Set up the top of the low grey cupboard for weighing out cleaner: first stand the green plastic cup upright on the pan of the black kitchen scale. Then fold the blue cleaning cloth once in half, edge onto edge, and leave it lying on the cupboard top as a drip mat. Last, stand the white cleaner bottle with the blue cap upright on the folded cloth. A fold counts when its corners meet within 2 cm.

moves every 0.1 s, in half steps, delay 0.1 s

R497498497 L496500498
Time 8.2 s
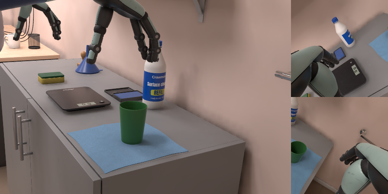C517 R489530412501600501586499551096t515488623i521606624m504606625r487607622e513485330 L422536502499600500415500447096t515512623i521394624m504394625r487393622e338540471

L503500495
L510502490
L523506484500502500500
L539512476500504500500
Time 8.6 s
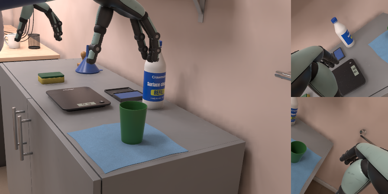C517 R489530412501600501586499551096t515488623i521606624m504606625r487607622e514485330 L424537501499600500415499447096t515512623i521394624m504394625r487393622e339539472

L555516466
L565520460499504498500e531456532
L567520459500504497500e546468532
R497500500 L571520460500504497500e570496528
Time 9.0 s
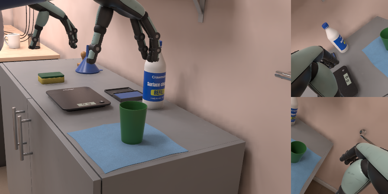C517 R489530412501600501586499551096t515488623i521606624m504606625r487607622e513485330 L440541492499600500414499450096t515512623i521394624m504394625r487393622e344531477

L572520459500504497500e595528521
L580520456500506497500
L585522452500506497500
L588524449502506499500
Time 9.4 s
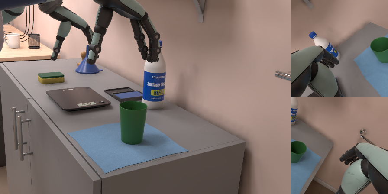C517 R489531412501600501586499551096t515488623i521606624m504606625r487607622e513485330 L458547483500600500412500453096t515512623i521394624m504394625r487393622e362538480

L588526449
L586526451499504498500
L585526452499506498500
L583528453500506497500
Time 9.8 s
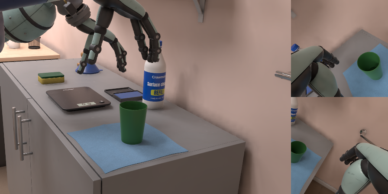C517 R489531412501600501586499551096t515488623i521606624m504606625r487607622e513485330 L478553472499600500410499456096t515512623i521394624m504394625r487393622e384546476

L578530457500504497500
L565530463499504498500
L548528471
L529522482502502499500
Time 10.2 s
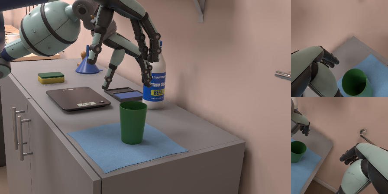C517 R489531412501600501586499551096t515488623i521606624m504606625r487607622e513485330 L493560464500600500409499459096t515512623i521394624m504394625r487393622e398550471

L514514489
L503506495
L499502498
hold
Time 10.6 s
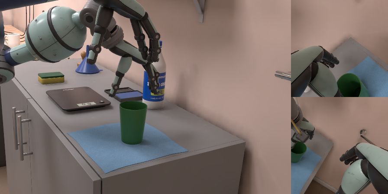C517 R489530412501600501586499551096t515488623i521606624m504606625r487607622e513485330 L495562463500600500409500459096t515512623i521394624m504394625r487393622e400551470

hold
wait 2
L496496498
L495496497
hold
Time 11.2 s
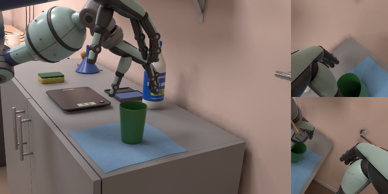C517 R489531412501600501586499551096t515488623i521606624m504606625r487607622e513485330 L495562462500600500409500459096t515512623i521394624m504394625r487393622e399551470

hold
hold
Rt500503501i500497501m500497500r500497500 L499506498t500497501i500503501m500503500r500504500
Rt500507501i500493501m500493500r500493500 L499516498t500496501i500505501m500505500r500505500
Rt500510501i500490501m500490500r500490500 L498532501t500495501m500505500r500505500
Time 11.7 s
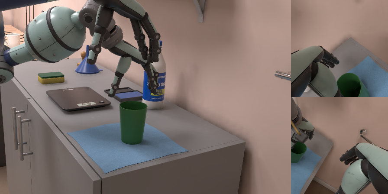C517 R489531412501600501586499551096t515489624i521604625m504605625r487605622e513485330 L495563462500600500409500459096t515511623i521396625m504395625r488396622e399552469

Rt500506500i500495500m500495500r500495500 L500546503t500496501i500505500m500505500r500505500
Rt500505500i500496500m500495500r500495500 L500552503t500494500i500505500m500505500r500505500
Ri500499500m500499500r500496500 L500550500499500498500i500505500m500505500r500505500
Rt500507501i500496500m500497500 L500538500t500496500i500505500m500505500r500505500
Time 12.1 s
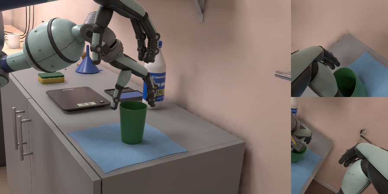C517 R489531412501600501586499551084t515498624i521596625m504597625r488597622e513485330 L495572463500600500409500459088t515505625i521403625m504401625r488401622e396555468

Rt500501500i500498500m500498500 L498522501500500500500t500496500i500505500m500505500r500505500
Rt500504500 L499508498t500495500i500505500m500505500r500505500
Rt500498500m500499500 L497502497i500505500m500505500r500505500
Rm500499500 Lt500496500i500505500m500505500r500505500
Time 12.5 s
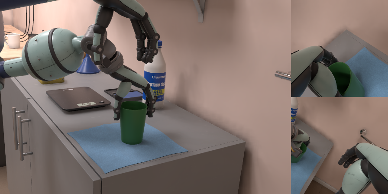C517 R489531412501600501586499551077t515502625i521593625m504594625r488594622e513485330 L496578464500600500409500460076t515499625i521409625m504407625r488407622e394557467

Lt500496500i500505500m500505500r500505500
Lt500495500i500505500m500505500r500505500
Li500505500m500505500r500505500
Lt500501500i501500500m500505500r500505500
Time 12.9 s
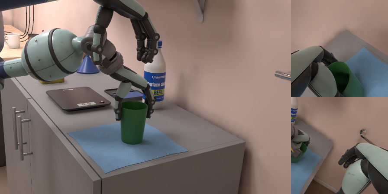C517 R489531412501600501586499551078t515500625i521593625m504594625r488594622e513485330 L496578463500600500409500460066t515495624i521414625m504414625r488414621e394557467

L499496498t500499500i500501500m499500500r500505500
L499488498t500492500i500503500m500501500
L497478500t500486500i499507500m500501500
L494464502500498500500t500484500i500509500m500504500
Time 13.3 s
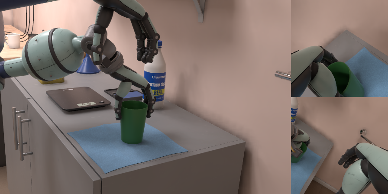C517 R489531412501600501586499551078t515500625i521593625m504594625r488594622e513485330 L496577463500600500409500460064t515494624i521415625m504415625r488420622e395556467

L491452508m500505499
L479454525500496500500t501486499i500511499m500506499r500501500
L467462545500492500500
R497506503 L452472565500490500500
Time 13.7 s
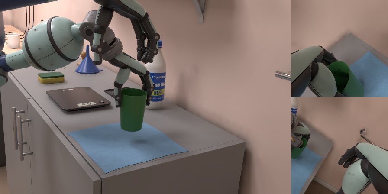C517 R489531412501600501586499551078t515500625i521593625m504594625r488594622e513485330 L494569466500600500409500458062t515492625i521415625m504415625r488420622e395553470

R499516508 L442480578500488500500
R504530517 L437488585500488500500
R509544526 L437492585500488500500
R513562535500498500500 L437496585500488500500
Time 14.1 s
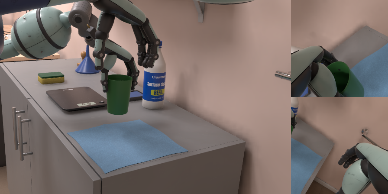C517 R491536415501600501586499551078t515500625i521593625m504594625r488594622e513489332 L481564485500600500414500449062t515493624i521416625m504416625r488421622e380548476

R516576541 L437498585500488500500
R517582546e494550528 L436500586500488500500
R516584549 L437500585500488500500e466476509
R516584549501498502500 L436500586501488502500
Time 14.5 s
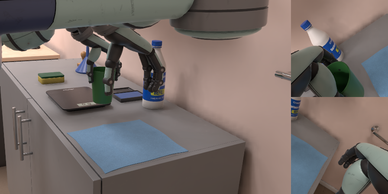C517 R494551424501600500585499552078t515500625i521593625m504594625r488594622e513497337 L469564502500600500418500443062t515493624i521416625m504416625r488421622e370544478

R518582547 L436500586501488502500
R517582546 L436504583500488500500
R517578546 L436504583500488500500
R513568538e477546532 L438506579500488500500
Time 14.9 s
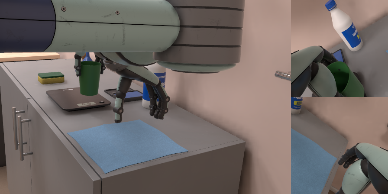C517 R499570434500600500585500553078t515500625i521593625m504594625r488594622e510508344 L456564522500600500424500435062t515493624i521416625m504416625r488421622e359538479

R510552528e481536524 L443510572500488500500
R507532518e485526517 L455516555500490500500
R503520510e489518512 L466522538502494499500
R501508504500498500500 L478530520503496500500
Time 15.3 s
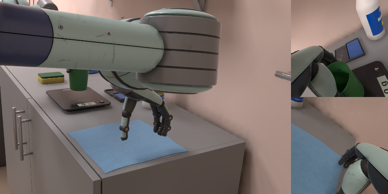C517 R502583442500600500585500553078t515500625i521593625m504594625r488594622e506516350 L444568539500600499430500429062t515493624i521416625m504416625r488421622e354535479

L488532507
R497498497 L494528499500498500500
L496518498
hold
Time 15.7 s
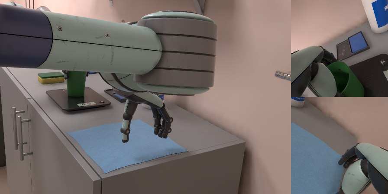C517 R502583442500600500584500554078t515500625i521593625m504594625r488594622e506516350 L442574542500600500431500428062t515493624i521416625m504416625r488421622e354537479

hold
hold
hold
hold
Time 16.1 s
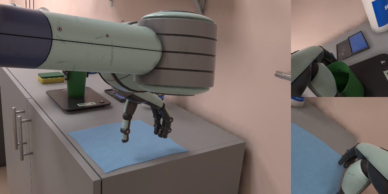C517 R502583442500600500584500554078t515500625i521593625m504594625r488594622e506516350 L443574542500600500431500428062t515493624i521416625m504416625r488421622e354537479

R496498498
hold
hold
hold
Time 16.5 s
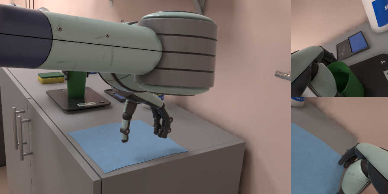C517 R502583442500600500584500554078t515500625i521593625m504594625r488594622e506516350 L443574542500600500431500428062t515493624i521416625m504416625r488421622e354537479

L497498497500500500500
hold
hold
Lt501484500i499509500m501504500
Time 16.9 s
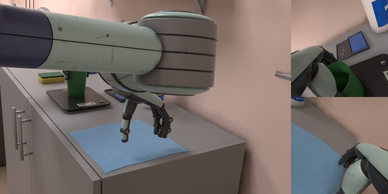C517 R502583442500600500584500554078t515500625i521593625m504594625r488594622e506516350 L443574541500600501431501428062t515493624i521416625m504416625r488421622e354537479

Lt501486500i499508500
Lt500494500i500504500m500502500
Lt500501500i500501500m500501500
Li501500500m499500500r500499500
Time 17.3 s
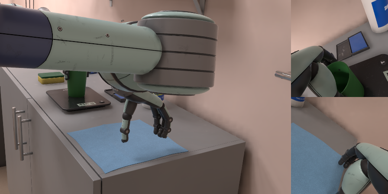C517 R502583442500600500584500554078t515500625i521593625m504594625r488594622e506515350 L443574541500600500431500428063t515493624i521415625m504415626r488421622e354537479

Lt500501500m500499500
Li500499500r500498500
Lt500502500i500498500m500498500r500497500
Lt500505500i499493500m500494500r500493500
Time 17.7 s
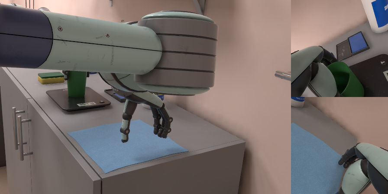C517 R502583442500600500584500554078t515500625i521593625m504594625r488594622e506515350 L443574541500600500431500428066t515495624i522414625m504414625r488419622e354537479

Lt500507500i499492500m500493500r500489500
Lt500504500i499495500r500489500
Lt500501500
L493494498t500499500
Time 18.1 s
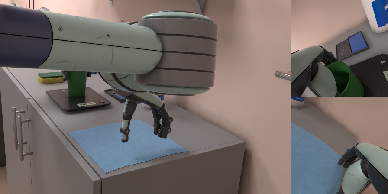C517 R502583442500600500584500554078t515500625i521593625m504594625r488594622e506515350 L443574541500600500431500428079t515501624i521407625m504408626r488409622e354537479

L493488498t500499500
L493470498t500499500
L496450498
L498444494
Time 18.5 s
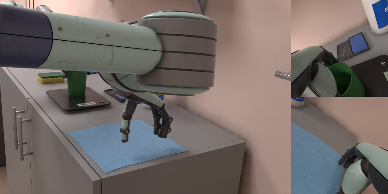C517 R502583442500600500584500554078t515500625i521593625m504594625r488594622e506515350 L443569541500600500431500428078t515500624i521407625m504407625r488406622e354534480

L501448489500502500500
L510462474498504501500
L523478453499504498500
L537494434499506498500
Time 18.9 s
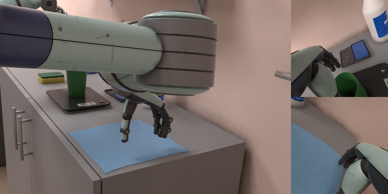C517 R502583442500600500584500554078t515500625i521593625m504594625r488594622e506515350 L444560539500600500429500429078t515500624i521407625m504407625r488406622e356532481

L545504419500508500500
L549512411500508500500
L548520410500508500500
L546528411499510498500
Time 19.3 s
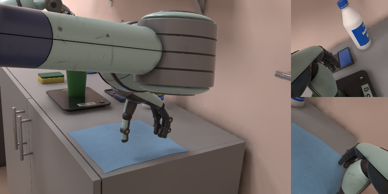C517 R502583442500600500584500554078t515500625i521593625m504594625r488594622e506515350 L456561519500600500425500434078t515500624i521407625m504407625r488406622e360538479

L545536412499510498500
L543540413500508500500
L543542413500508500500
L543542416499510498500
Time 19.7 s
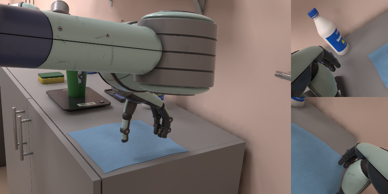C517 R502583442500600500584500554078t515500625i521593625m504594625r488594622e506515350 L466569500500600500421500439078t515500624i521407625m504407625r488406622e367546476

L541542420499510498500
L532542435500508500500
L524540450500506500500
L513534469
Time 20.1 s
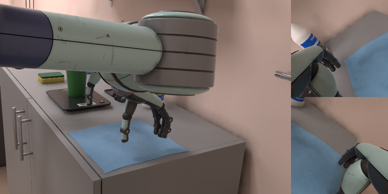C517 R502583442500600500584500554078t515500625i521593625m504594625r488594622e506515350 L474578485500600500417500444078t515500624i521407625m504407625r488406622e372552473

L506526485500502500500
L499514496
hold
L497498500499500498500
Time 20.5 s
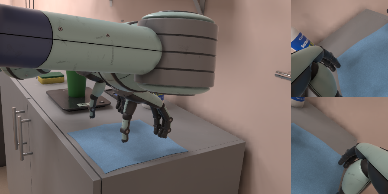C517 R502583442500600500584500554078t515500625i521593625m504594625r488594622e506515350 L477584481499600500416500446078t515500624i521407625m504407625r488406622e374556471

hold
Rt500499500m500499500 Lr500501500
Rt500502500i500496500m500496500r500496500 L496500498t500496500i500504500m500504500r500504500
R497500497t500506500i500493500m500492500r500492500 Lt500492500i500508500m500507500r500508500
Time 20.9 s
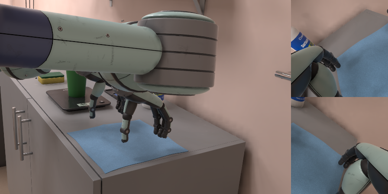C517 R502583442500600500584500554077t515500625i521592625m504592625r488593622e506515350 L476584481500600499416500446076t515499624i521408625m504408625r488407622e373556471

R497502497t500510500i500490500m500490500r500490500 L497502500t500490500i500510500m500510500r500510500
R497504497t500510500i500489500m500489500r500489500 L497504500t500489500i500511500m500511500r500511500
R497506497t500509500i500489500m500489500r500489500 L499506498t500489500i500511500m500511500r500511500
R497510497t500509500i500490500m500490500r500490500 L499506498t500489500i500510500r500510500
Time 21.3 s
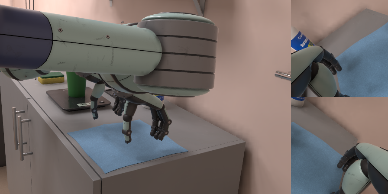C517 R502584442500600500584500554053t515511625i521579626m504579625r488580622e506516350 L477585481500600499416500446051t515487624i521421625m504421626r488421622e373556470

R499512498501500502500t500509500i500495500m500495500r500495500 L497508500i500505500m500505500r500505500
R499514498t500500499m500499500r500497500 L497512500t500498500i500503500m500504500r500503500
R499514496t500504499i500495499m500497499 L497514500m500501500
R499516496t500501500i500498500m500498500 L497514500500502500500t501492498i500507499m500503499
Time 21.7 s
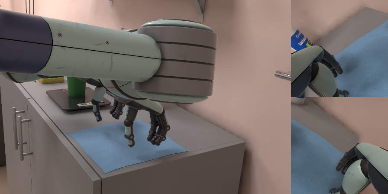C517 R502588442500600500584500554042t515517624i521573625m504574625r488574622e505518349 L477588481500600499416500446039t515481624i521427625m504427626r488426622e373557470

R497516497t500501500m499500500r500499500 L497514500t500499500i500501500m500501500
R497514497t500506500i500498500m500499500 L497514500i500499500
R499512498t500502500i500501500m500500501 L497512500t499503500
R499512498m501500500r500501500 L497510500t500501500
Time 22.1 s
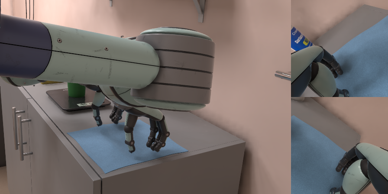C517 R502591441500600500584500554036t515521624i521571625m504572625r488573622e505520349 L477591482500600499415500447036t515479624i521428625m504428625r488427622e372558469

R496510498r499500500 L499508498
R497508497r499500500 L496508498
R497506497r500499500 L496506498
R497506497m499500500r501500500 L497504500
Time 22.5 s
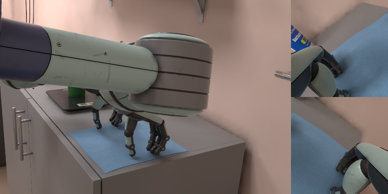C517 R502594441500600500584500554037t515521624i521572625m505573625r487573622e505522349 L476594482500600499415500447036t515479624i521427625m504428625r488427622e372558469

R499504498 L497504500
R499504498 L497506500
R497504497
R497506497500502500500
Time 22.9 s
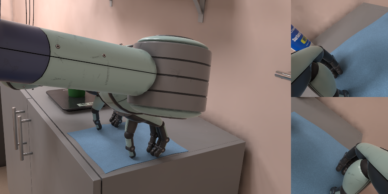C517 R502594441500600501584500554037t515521624i521572625m504572625r488573622e504523349 L477594482500600500415500447036t515479624i521428625m504428625r488427622e372559468

Li501500500
R497506497m500500501 Lt500499500
Rt500501500 Lm500499500
hold
Rr500499500 Lr500501500
Rt500504500i500496500m500496500r500496500 Lt500496500i500504500m500504500r500504500
Rt500505500m500495500r500495500 Lr500505500
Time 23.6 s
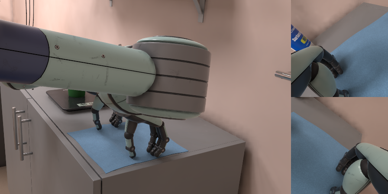C517 R502595442500600501584499554035t515522624i521572625m504571625r488572622e504523349 L477594482500600500415500447035t515479624i521428625m504429625r488428622e372559468

Ri500495500r500495500 Lt500496500i500504500m500504500r500505500
Rt500505500i500496500m500496500r500495500 Lt500496500i500504500m500504500r500505500
Ri500496500m500496500r500495500 Li500504500m500504500r500505500
Rt500504500i500496500m500496500r500495500 Lt500496500i500504500m500504500r500505500
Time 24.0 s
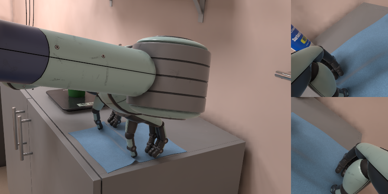C517 R502595441500600501584499554025t515526624i521567625m504566625r488566622e504523349 L477594482500600500415500447027t515475624i521433625m504433625r488434622e372559468

Rt500505500i500496500m500496500r500495500 Lt500496500i500504500m500504500r500505500
Rt500505500i500496500m500496500r500495500 Lt500496500i500504500m500504500r500505500
Rt500505500i500496500m500496500r500495500 Lt500496500i500504500m500504500r500505500
Rt500505500i500496500m500496500r500495500 Lt500496500i500504500m500504500r500505500
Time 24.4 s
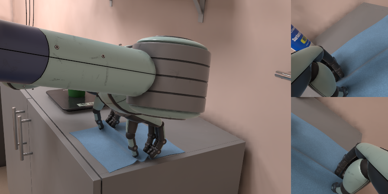C517 R502595441500600501584500554015t515531625i521561625m504560625r488559622e504523349 L476594482500600499415500447018t515471624i521438625m504439625r488441622e372559468

Rt500505500i500496500m500496500r500495500 Lt500495500i500504500m500504500r500505500
Rt500505499i500496500m500496500r500495500 Lt500495500i500504500m500504500r500505500
Rt500506499i500496500m500496500r500495500 Lt500495500i500505500m500504500r500505500
Rt500505500i500496500m500496500r500495500 Lt500495500i500505500m500504500r500505500
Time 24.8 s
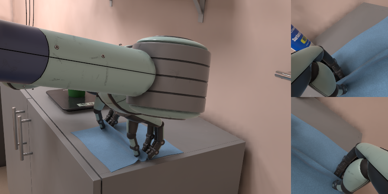C517 R502595441500600501584500554004t515537624i521556625m504555625r488553622e504523349 L477594482500600499415500447008t515466624i521444625m504444625r488447622e372559468

Ri500496500m500496500r500495500 Lt500495500i500505500m500504500r500505500
Rt500504500i500496500m500496500r500496500 Lt500495500i500505500m500504500r500505500
Rt500505500i500495500m500496500 Lt500495500i500505499m500505500
Rt500506500i500494499m500495500 Lt500494500i500506499m500505500
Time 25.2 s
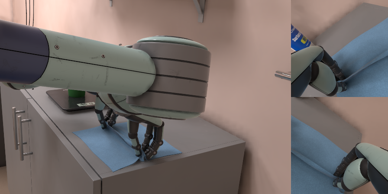C517 R502594441500600501584500554000t515539625i521553626m504552625r488548622e504523349 L477594482500600500415500447001t515463625i522448626m504448625r488453622e372559468

Rt500502499i500493498m500495500 Lt500498499m500505500
Rt500510497m500497499 Lt500490497i499507498m500502499
Rt501519493i499488496m501495497 Lt501481493i498512495m500504497
Rt502527489i498485494m501494496 Lt502473490i497515494m501506497
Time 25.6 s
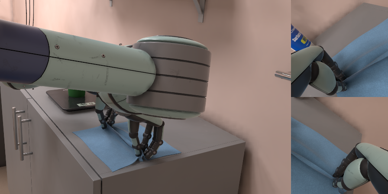C517 R502594442500600501584500554000t515539625i522552626m504550626r488547622e504523349 L477594482500600499415500447000t515463625i522449626m504450625r488453622e372559468

R497504497m501493496 L496502498i498515494m501507497
R497498497 L497496500
R499486498 L498486501i500517493
R499474498 L499474498503498500500t501475490
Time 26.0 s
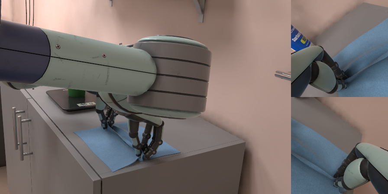C517 R502593442500600500584500553000t514539625i519552626m504550626r488547622e505522349 L477593482500600499415499447000t516460625i525449626m504452625r488453622e372558469

R496472498498498501500 L497470497m500506497
R496478498 L496478498
R497488497499500498500 L497488500
hold
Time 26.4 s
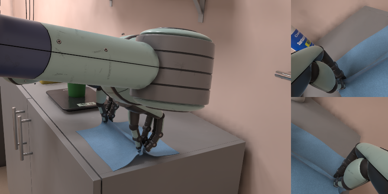C517 R502589442499600500584501554000t514539625i519552626m504550626r488547622e505520349 L477588481500600501416500446000t514459625i522448626m503451625r488453622e373557470

hold
L497498500
hold
hold
R496490498 L497490500
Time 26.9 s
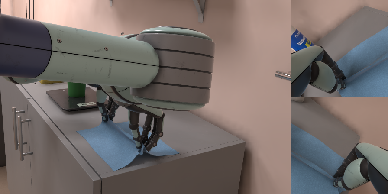C517 R502589442500600499584501554000t514539625i519552626m504550626r488547622e505520349 L477588481500600500416500446000t514459625i522448626m503451625r488453622e373557470

R496480498 L496480498
R496462495 L495464497
R495446494e504476499 L492448496
R488430492e506464498 L489430493
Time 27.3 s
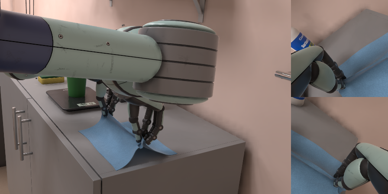C517 R501581441500600500584500554000t514540625i519552626m504550626r488547622e506516349 L476581481500600501416500446000t514459625i522448626m503451625r488453622e374555471

R481424487e506462498 L481422490
R470434478e506468495 L466434481
R455452470 L453452471
R449472466 L449470469
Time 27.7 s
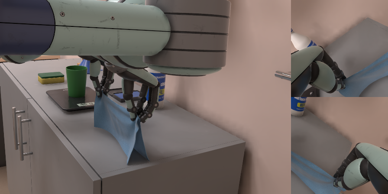C517 R495568437500600500584500554000t514540625i519552626m504550626r488547622e508508347 L470567477500600501416500446000t514459625i522448626m503451625r488453622e371550475

R452486467 L452486469
R464496475 L464498478
R480500485 L477502488
R496502498 L493502498
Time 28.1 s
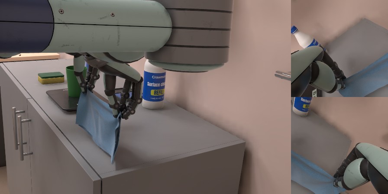C517 R488566433500600500584500554000t514540625i519552626m504550626r488547622e508507347 L463565472500600501416500446000t514459625i522448626m503451625r488453622e366549475

R509504505 L508506506
R525510515 L524512517
R537514524 L539516525
R548518531e495510507 L546516532
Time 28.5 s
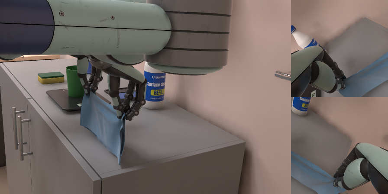C517 R493568436500600500584501554000t514540625i519552626m504550626r488547622e508509347 L468567476500600500416500446000t514459625i522448626m503451625r488453622e370550474

R553520534 L551520534
R555520535 L552522535
R553524534 L552524535
R551528534 L549528532
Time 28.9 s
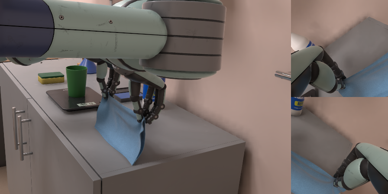C517 R505573444499600499584501554000t514540625i519552626m504550626r488547622e506511350 L480572483499600500416499446000t514459625i522448626m503451625r488453622e379552473

R548534531 L546534532
R547538529 L545538530
R543540527503500500500 L543540527
R539536522 L537538524
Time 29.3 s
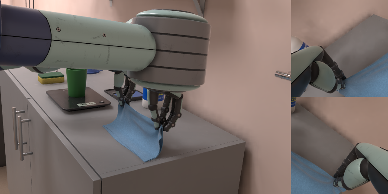C517 R514580450499600499584501554000t514540625i519552626m504550626r488547622e504515353 L489580489499600500416499446000t514459625i522448626m503451625r488453622e386554471

R535534521e467540529 L532534520
R531532519e462542533 L529530520
R525532515e461534532 L527530517
R520522509e467522529 L517524512
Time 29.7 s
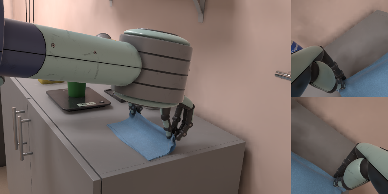C517 R523589455499600499584502554000t514540625i519552626m504550626r488547622e498523358 L498589495499600500416499446000t514459625i522448626m503451625r488453622e395555468

R511512504e472514526 L511512507
R502504499 L505502503
hold
R496498495
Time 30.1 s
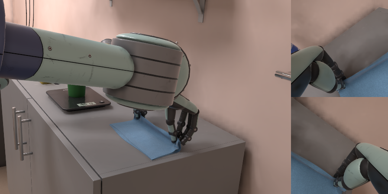C517 R525591456499600499584501554000t514540625i519552626m504550625r488547622e496524360 L500591496500600500416500446000t514459625i522448626m503451625r488453622e396555467

hold
Rt503525490m500494497 Lt503478491i498516494r500499500
R496496495t502508498i502501501m499508502r498512503 Lt501494498i499501500m501491502r498485504
R496494495t501474503i503531504m499536504r498534505 L496496498t500528503i500470503m499463504r497462505
R496492495t501451499i502546501m500548502r498552501 L496494498t501550499i501450499m499446500r497446500
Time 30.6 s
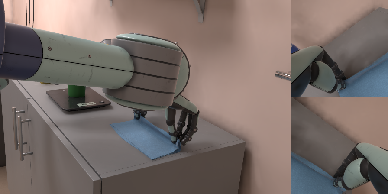C517 R525591456499600499584501554000t514540625i519552626m504551626r487550623e496524360 L500591496500600500416500446000t515459625i522448626m503450626r487450623e396555467

R496492495t501451498i501548497m501544498r501541498 L496492498t501551498i499455498m501457498r501461497
R495486497t500469495m501524496r502522496 L499486498i499472494r503480496
R495478497m501511497r502512496 L497476500i499490497m502491498r503490497
R495462494 L494462499496498495500
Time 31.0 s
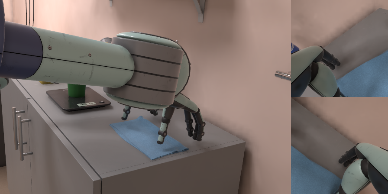C517 R525589456499600499584501554096t515490624i522604625m504604626r487601624e497522359 L500589496500600500416500446096t515510624i521398626m504397626r487399623e397554468

R492448491m500502499 L488452504492496491500
R480442482500498500500 L474454516486492486500
R465440469 L460460530481488480500
R450438458500498500500e527472473 L450470540478486476500
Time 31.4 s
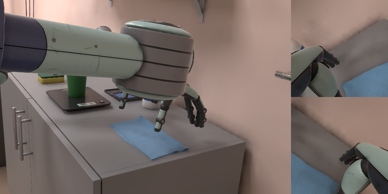C517 R522578454499600500584501554096t515488623i522605624m504607625r488607621e502517355 L496579499508599493419502442096t515512623i521396625m504394626r488393622e390553471

R440440448499498498500e528470467 L447478546477486475500
R436442444e523476471 L448482550477486475500
R435444442498498501500e520478471 L452484555477484475500
R436448444498498501500e515480477 L460484558477484475500
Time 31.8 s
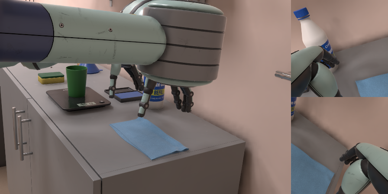C517 R510565443500600500583499555096t515488623i522605624m504607625r488607621e509509346 L487574509528593477426506433096t515512623i521396625m504393626r488393622e378554472

R439452447e510484484 L466486563477486475500
R445460455497498500500e509484485 L479488566477486475500
R457468463 L492488566477486475500
R470478476 L508488563477486475500
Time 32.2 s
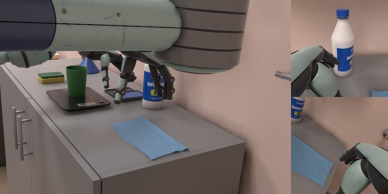C517 R498556433501600500583499556096t515488623i522605624m504607625r488607621e511505342 L482571523549580466436506424096t515512623i521396625m504393626r488393622e377554472

R483484485500500500500 L519486562478484476500
R491492492 L529490554478484476500
L534490548480486475500
L532492536482488478500
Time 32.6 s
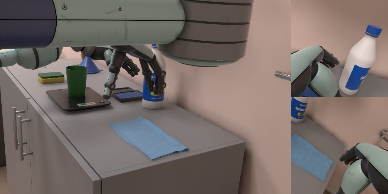C517 R494553431501600500583499556096t515488623i522605624m504607625r488607621e511504341 L488568537566563459445503416096t515512623i521396625m504393626r488393622e390551473

L527492524486488483500
L517494512491492489500
L508494504495496494500
L500494500
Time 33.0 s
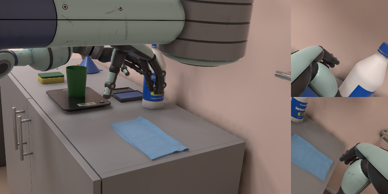C517 R495553431501600500583499556096t515488623i522605624m504607625r488607621e511504341 L495567542575550457451500413096t515512623i521396625m504393626r488393622e398547473

L496496498500498500500
hold
hold
hold
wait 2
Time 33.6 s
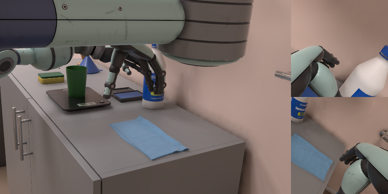C517 R495553431501600500583499556096t515488623i522605624m504607625r488607621e511504341 L495566543576550458451500413096t515512623i521396625m504393626r488393622e398547473

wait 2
L504498489
L515498483
L531500475
L546504468
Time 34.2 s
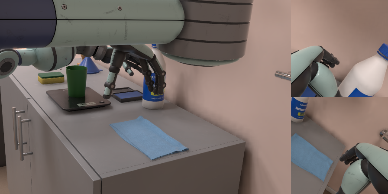C517 R494553431501600500583499556096t515488623i522605624m504607625r488607621e511504341 L498567541576550458451500413096t515512623i521396625m504393626r488393622e399547472

L552506466502498499500
L550506467
L535502474
L519498479
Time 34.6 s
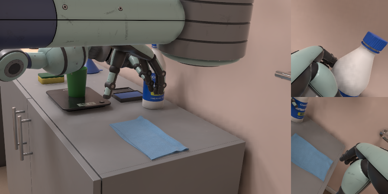C517 R495553431501600500583499556096t515488623i522605624m504607625r488607621e511504341 L511569535576550458452501412096t515512623i521396625m504393626r488393622e408547469

L504498486
hold
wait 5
Lt500492502i500503501m500503500r500503500
Lt500490502i500505501m500505500r500505500
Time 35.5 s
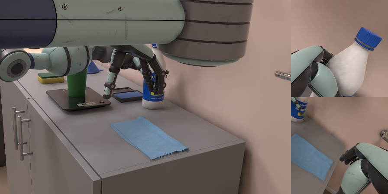C517 R494553431501600500583499556096t515488623i522605624m504607625r488607621e511504341 L513569534576550458452501412096t515512623i521396625m504394626r488393622e409547468

hold
Lt499495500m500504500r500504500
Lt499497500m500504500r500504500
Lt500497500m500504500r500504500
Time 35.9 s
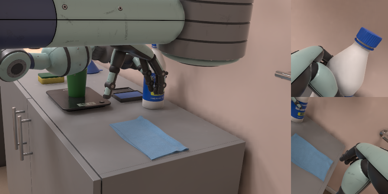C517 R495553431501600500583499556096t515488623i522605624m504607625r488607621e511504341 L512569534576550458452500412083t515501625i521405627m504401626r488401622e409547468

Lt500496500i500492498m500504500r500504500
Lm500504500r500504500
Lt500497500i500493498m500504500r500504500
Lt500502500m500504500r500504500
Lm500505500r500504500
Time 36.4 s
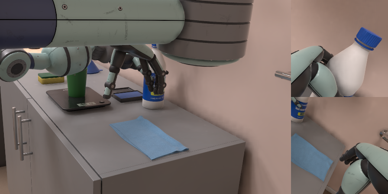C517 R494553431501600500583499556096t515488623i522605624m504607625r488607621e511504341 L512569534576550458452501412082t515498625i521397625m504406626r488406622e409547468

Lm500505500r500504500
Lm500505500r500504500
Lt500501500m500505500r500504500
Lm499505500r499505500
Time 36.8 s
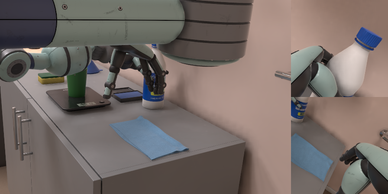C517 R495553431501600500583499556096t515488623i522605624m504607625r488607621e511504341 L512569534576550458452501412082t515501625i521396625m505411626r488410622e409547468

Lm499505500r499505500
Lt500501500m500505500r500505500
Lm500501500r500505500
Lt500493501i500504501m500502499r500496500
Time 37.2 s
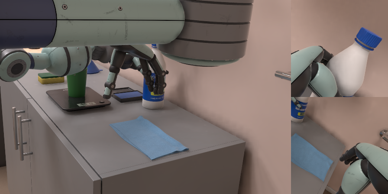C517 R495553431501600500583499556096t515488623i522605624m504607625r488607621e511504341 L513569534576550458452501412080t515502625i521396625m504417626r487416622e409547468

Lt501479501i500511503m500505499
Lt502466498i499518503m500509498
Lt502467497i499517503m500511498r501500500
Lt501471496i500514501m501518496r501505500
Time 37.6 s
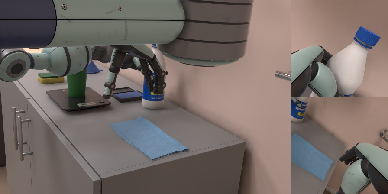C517 R494553431501600500583499556096t515488623i522605624m504607625r488607621e511504341 L512569534576550458452501412067t515493625i521406627m504415625r487412622e409547468

Lt500471496m501519496
L493490495
L493482495i500507500r500504500
L492468491
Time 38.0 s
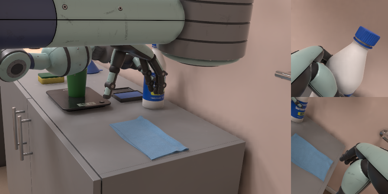C517 R495553431501600500583499556096t515488623i522605624m504607625r488607621e511504341 L513569534576550458452500412064t515493625i521412628m504416625r488413622e409547468

L492454484
L490450469
L490460446
L489474426e473530489
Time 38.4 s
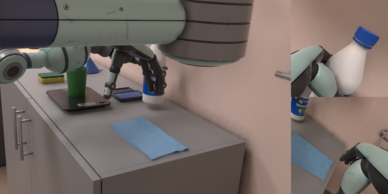C517 R495553431501600500583500556096t515488623i522605624m504607625r488607621e511504341 L512561529576550459452501412063t514492625i521413628m504415625r488413622e403552468

L489482414
L487484408
L487488405
L487490405499500498500
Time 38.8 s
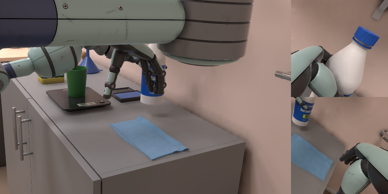C517 R495553431501600500583500556096t515488623i522605624m504607625r488607621e511504341 L510559514576550459452501412063t514492625i521413628m504415625r488413622e394559465

L487494405
L488496406
L488498406
L488500409
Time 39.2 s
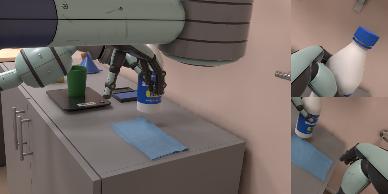C517 R495553431501600500583500556096t515488623i522605624m504607625r488607621e511504341 L508559491577550459453501412063t515492625i521413628m504415625r488413622e386570456

L489504414
L489510426
L491518445
L495524465
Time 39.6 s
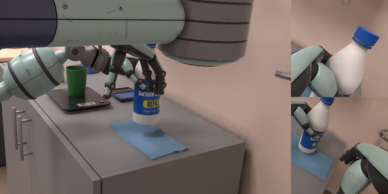C517 R495553431501600500583499556096t515488623i522605624m504607625r488607621e511504341 L506562473576550459453501412063t515492625i521413628m504415625r488413622e384577448

L496528483
L495526494
L496518498
L496508498
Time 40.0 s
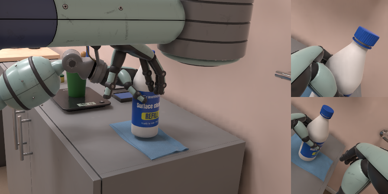C517 R495553431501600500583499556096t515488623i522605624m504607625r488607621e511504341 L505568470576550459452500412063t515492625i521413628m504415625r488413622e382579445

L496500498t502470496i501504501
hold
hold
L499498498t501483499i500504500m500510498r500503500
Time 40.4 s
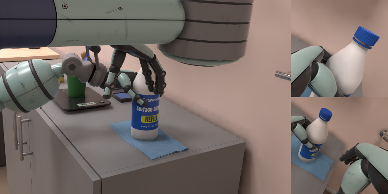C517 R495553431501600500583499556096t515488623i522605624m504607625r488607621e511504341 L505569470576550459452501412064t515492625i521411628m504415625r488413622e382579445

Lt500498500i500502500m500501500r500501500
L497498497t499500500i499500500m500499500r500499500
Lt499500500i500499500
Lt500500501m500499500r500498500
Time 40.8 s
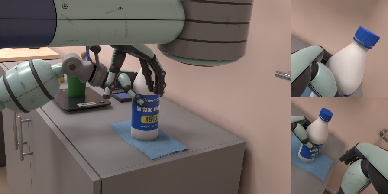C517 R495553431501600500583499556096t515488623i522605624m504607625r488607621e511504341 L506569470576550459452501412068t515495625i521410628m504414625r488412622e382579445

Li500499500m500499500
Lt501503500i500497500m500496500r500495500
Lt501510500i500491499m500488500r500489500
Lt501514498i500486497m500485500r500489500
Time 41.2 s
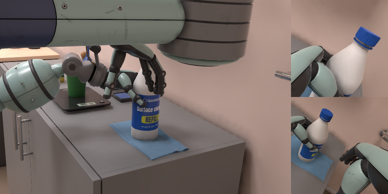C517 R495553431501600500583499556096t515488623i522605624m504607625r488607621e511504341 L505569470576550459452500412073t515497625i521407628m504411625r487408622e382579445

Lt500510498m500489500r500491500
Lt500504499i500494498
hold
L493498501
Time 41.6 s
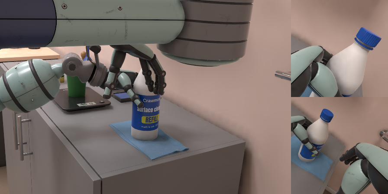C517 R495553431501600500583499556096t515488623i522605624m504607625r488607621e511504341 L505569470576550459452500412096t515509624i521397625m504398626r487397622e382579445

L487498503
L476496509
L461494519
L445488527i500499499
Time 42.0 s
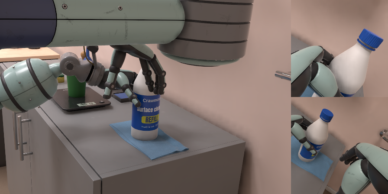C517 R495553431501600500583499556096t515488623i522605624m504607625r488607621e511504341 L502569472576550459452501412096t515509624i521397625m504398626r487397622e377578446

L430476534e454476535
L424466536i501500500e449470539
L427456537i500499500
L436454532
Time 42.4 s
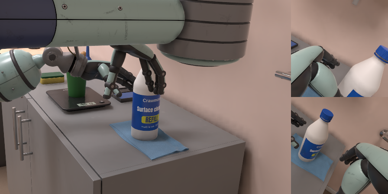C517 R494553431501600500583499556096t515488623i522605624m504607625r488607621e511504341 L487563480576550459452501412095t515509624i521400626m504398626r487397622e363573453

L446458526
L458470518
L473480511
L484488505
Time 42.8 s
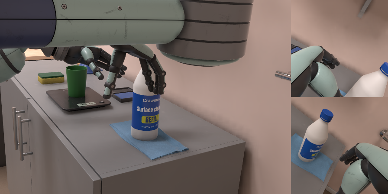C517 R494553431501600500583499556096t515488623i522605624m504607625r488607621e511504341 L477555486576550459452500412096t515509624i521398625m504398626r487397622e355568457

hold
hold
hold
L497498500
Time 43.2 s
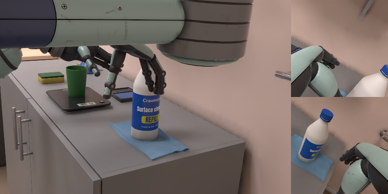C517 R495553431501600500583499556096t515488623i522605624m504607625r488607621e511504341 L476554486576550459452501412096t515509624i521398625m504398626r487397622e355567457

hold
hold
hold
hold
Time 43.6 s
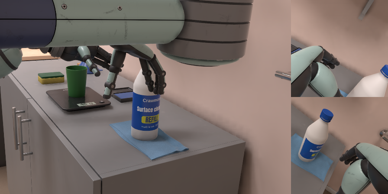C517 R494553431501600500583499556096t515488623i522605624m504607625r488607621e511504341 L476554486576550459452501412096t515509624i521398625m504398626r487397622e355567457

hold
hold
hold
hold
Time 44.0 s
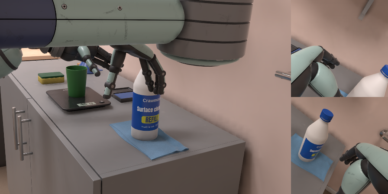C517 R494553431501600500583499556096t515488623i522605624m504607625r488607621e511504341 L476554486576550459452501412096t515509624i521398625m504398626r487397622e355567457

done
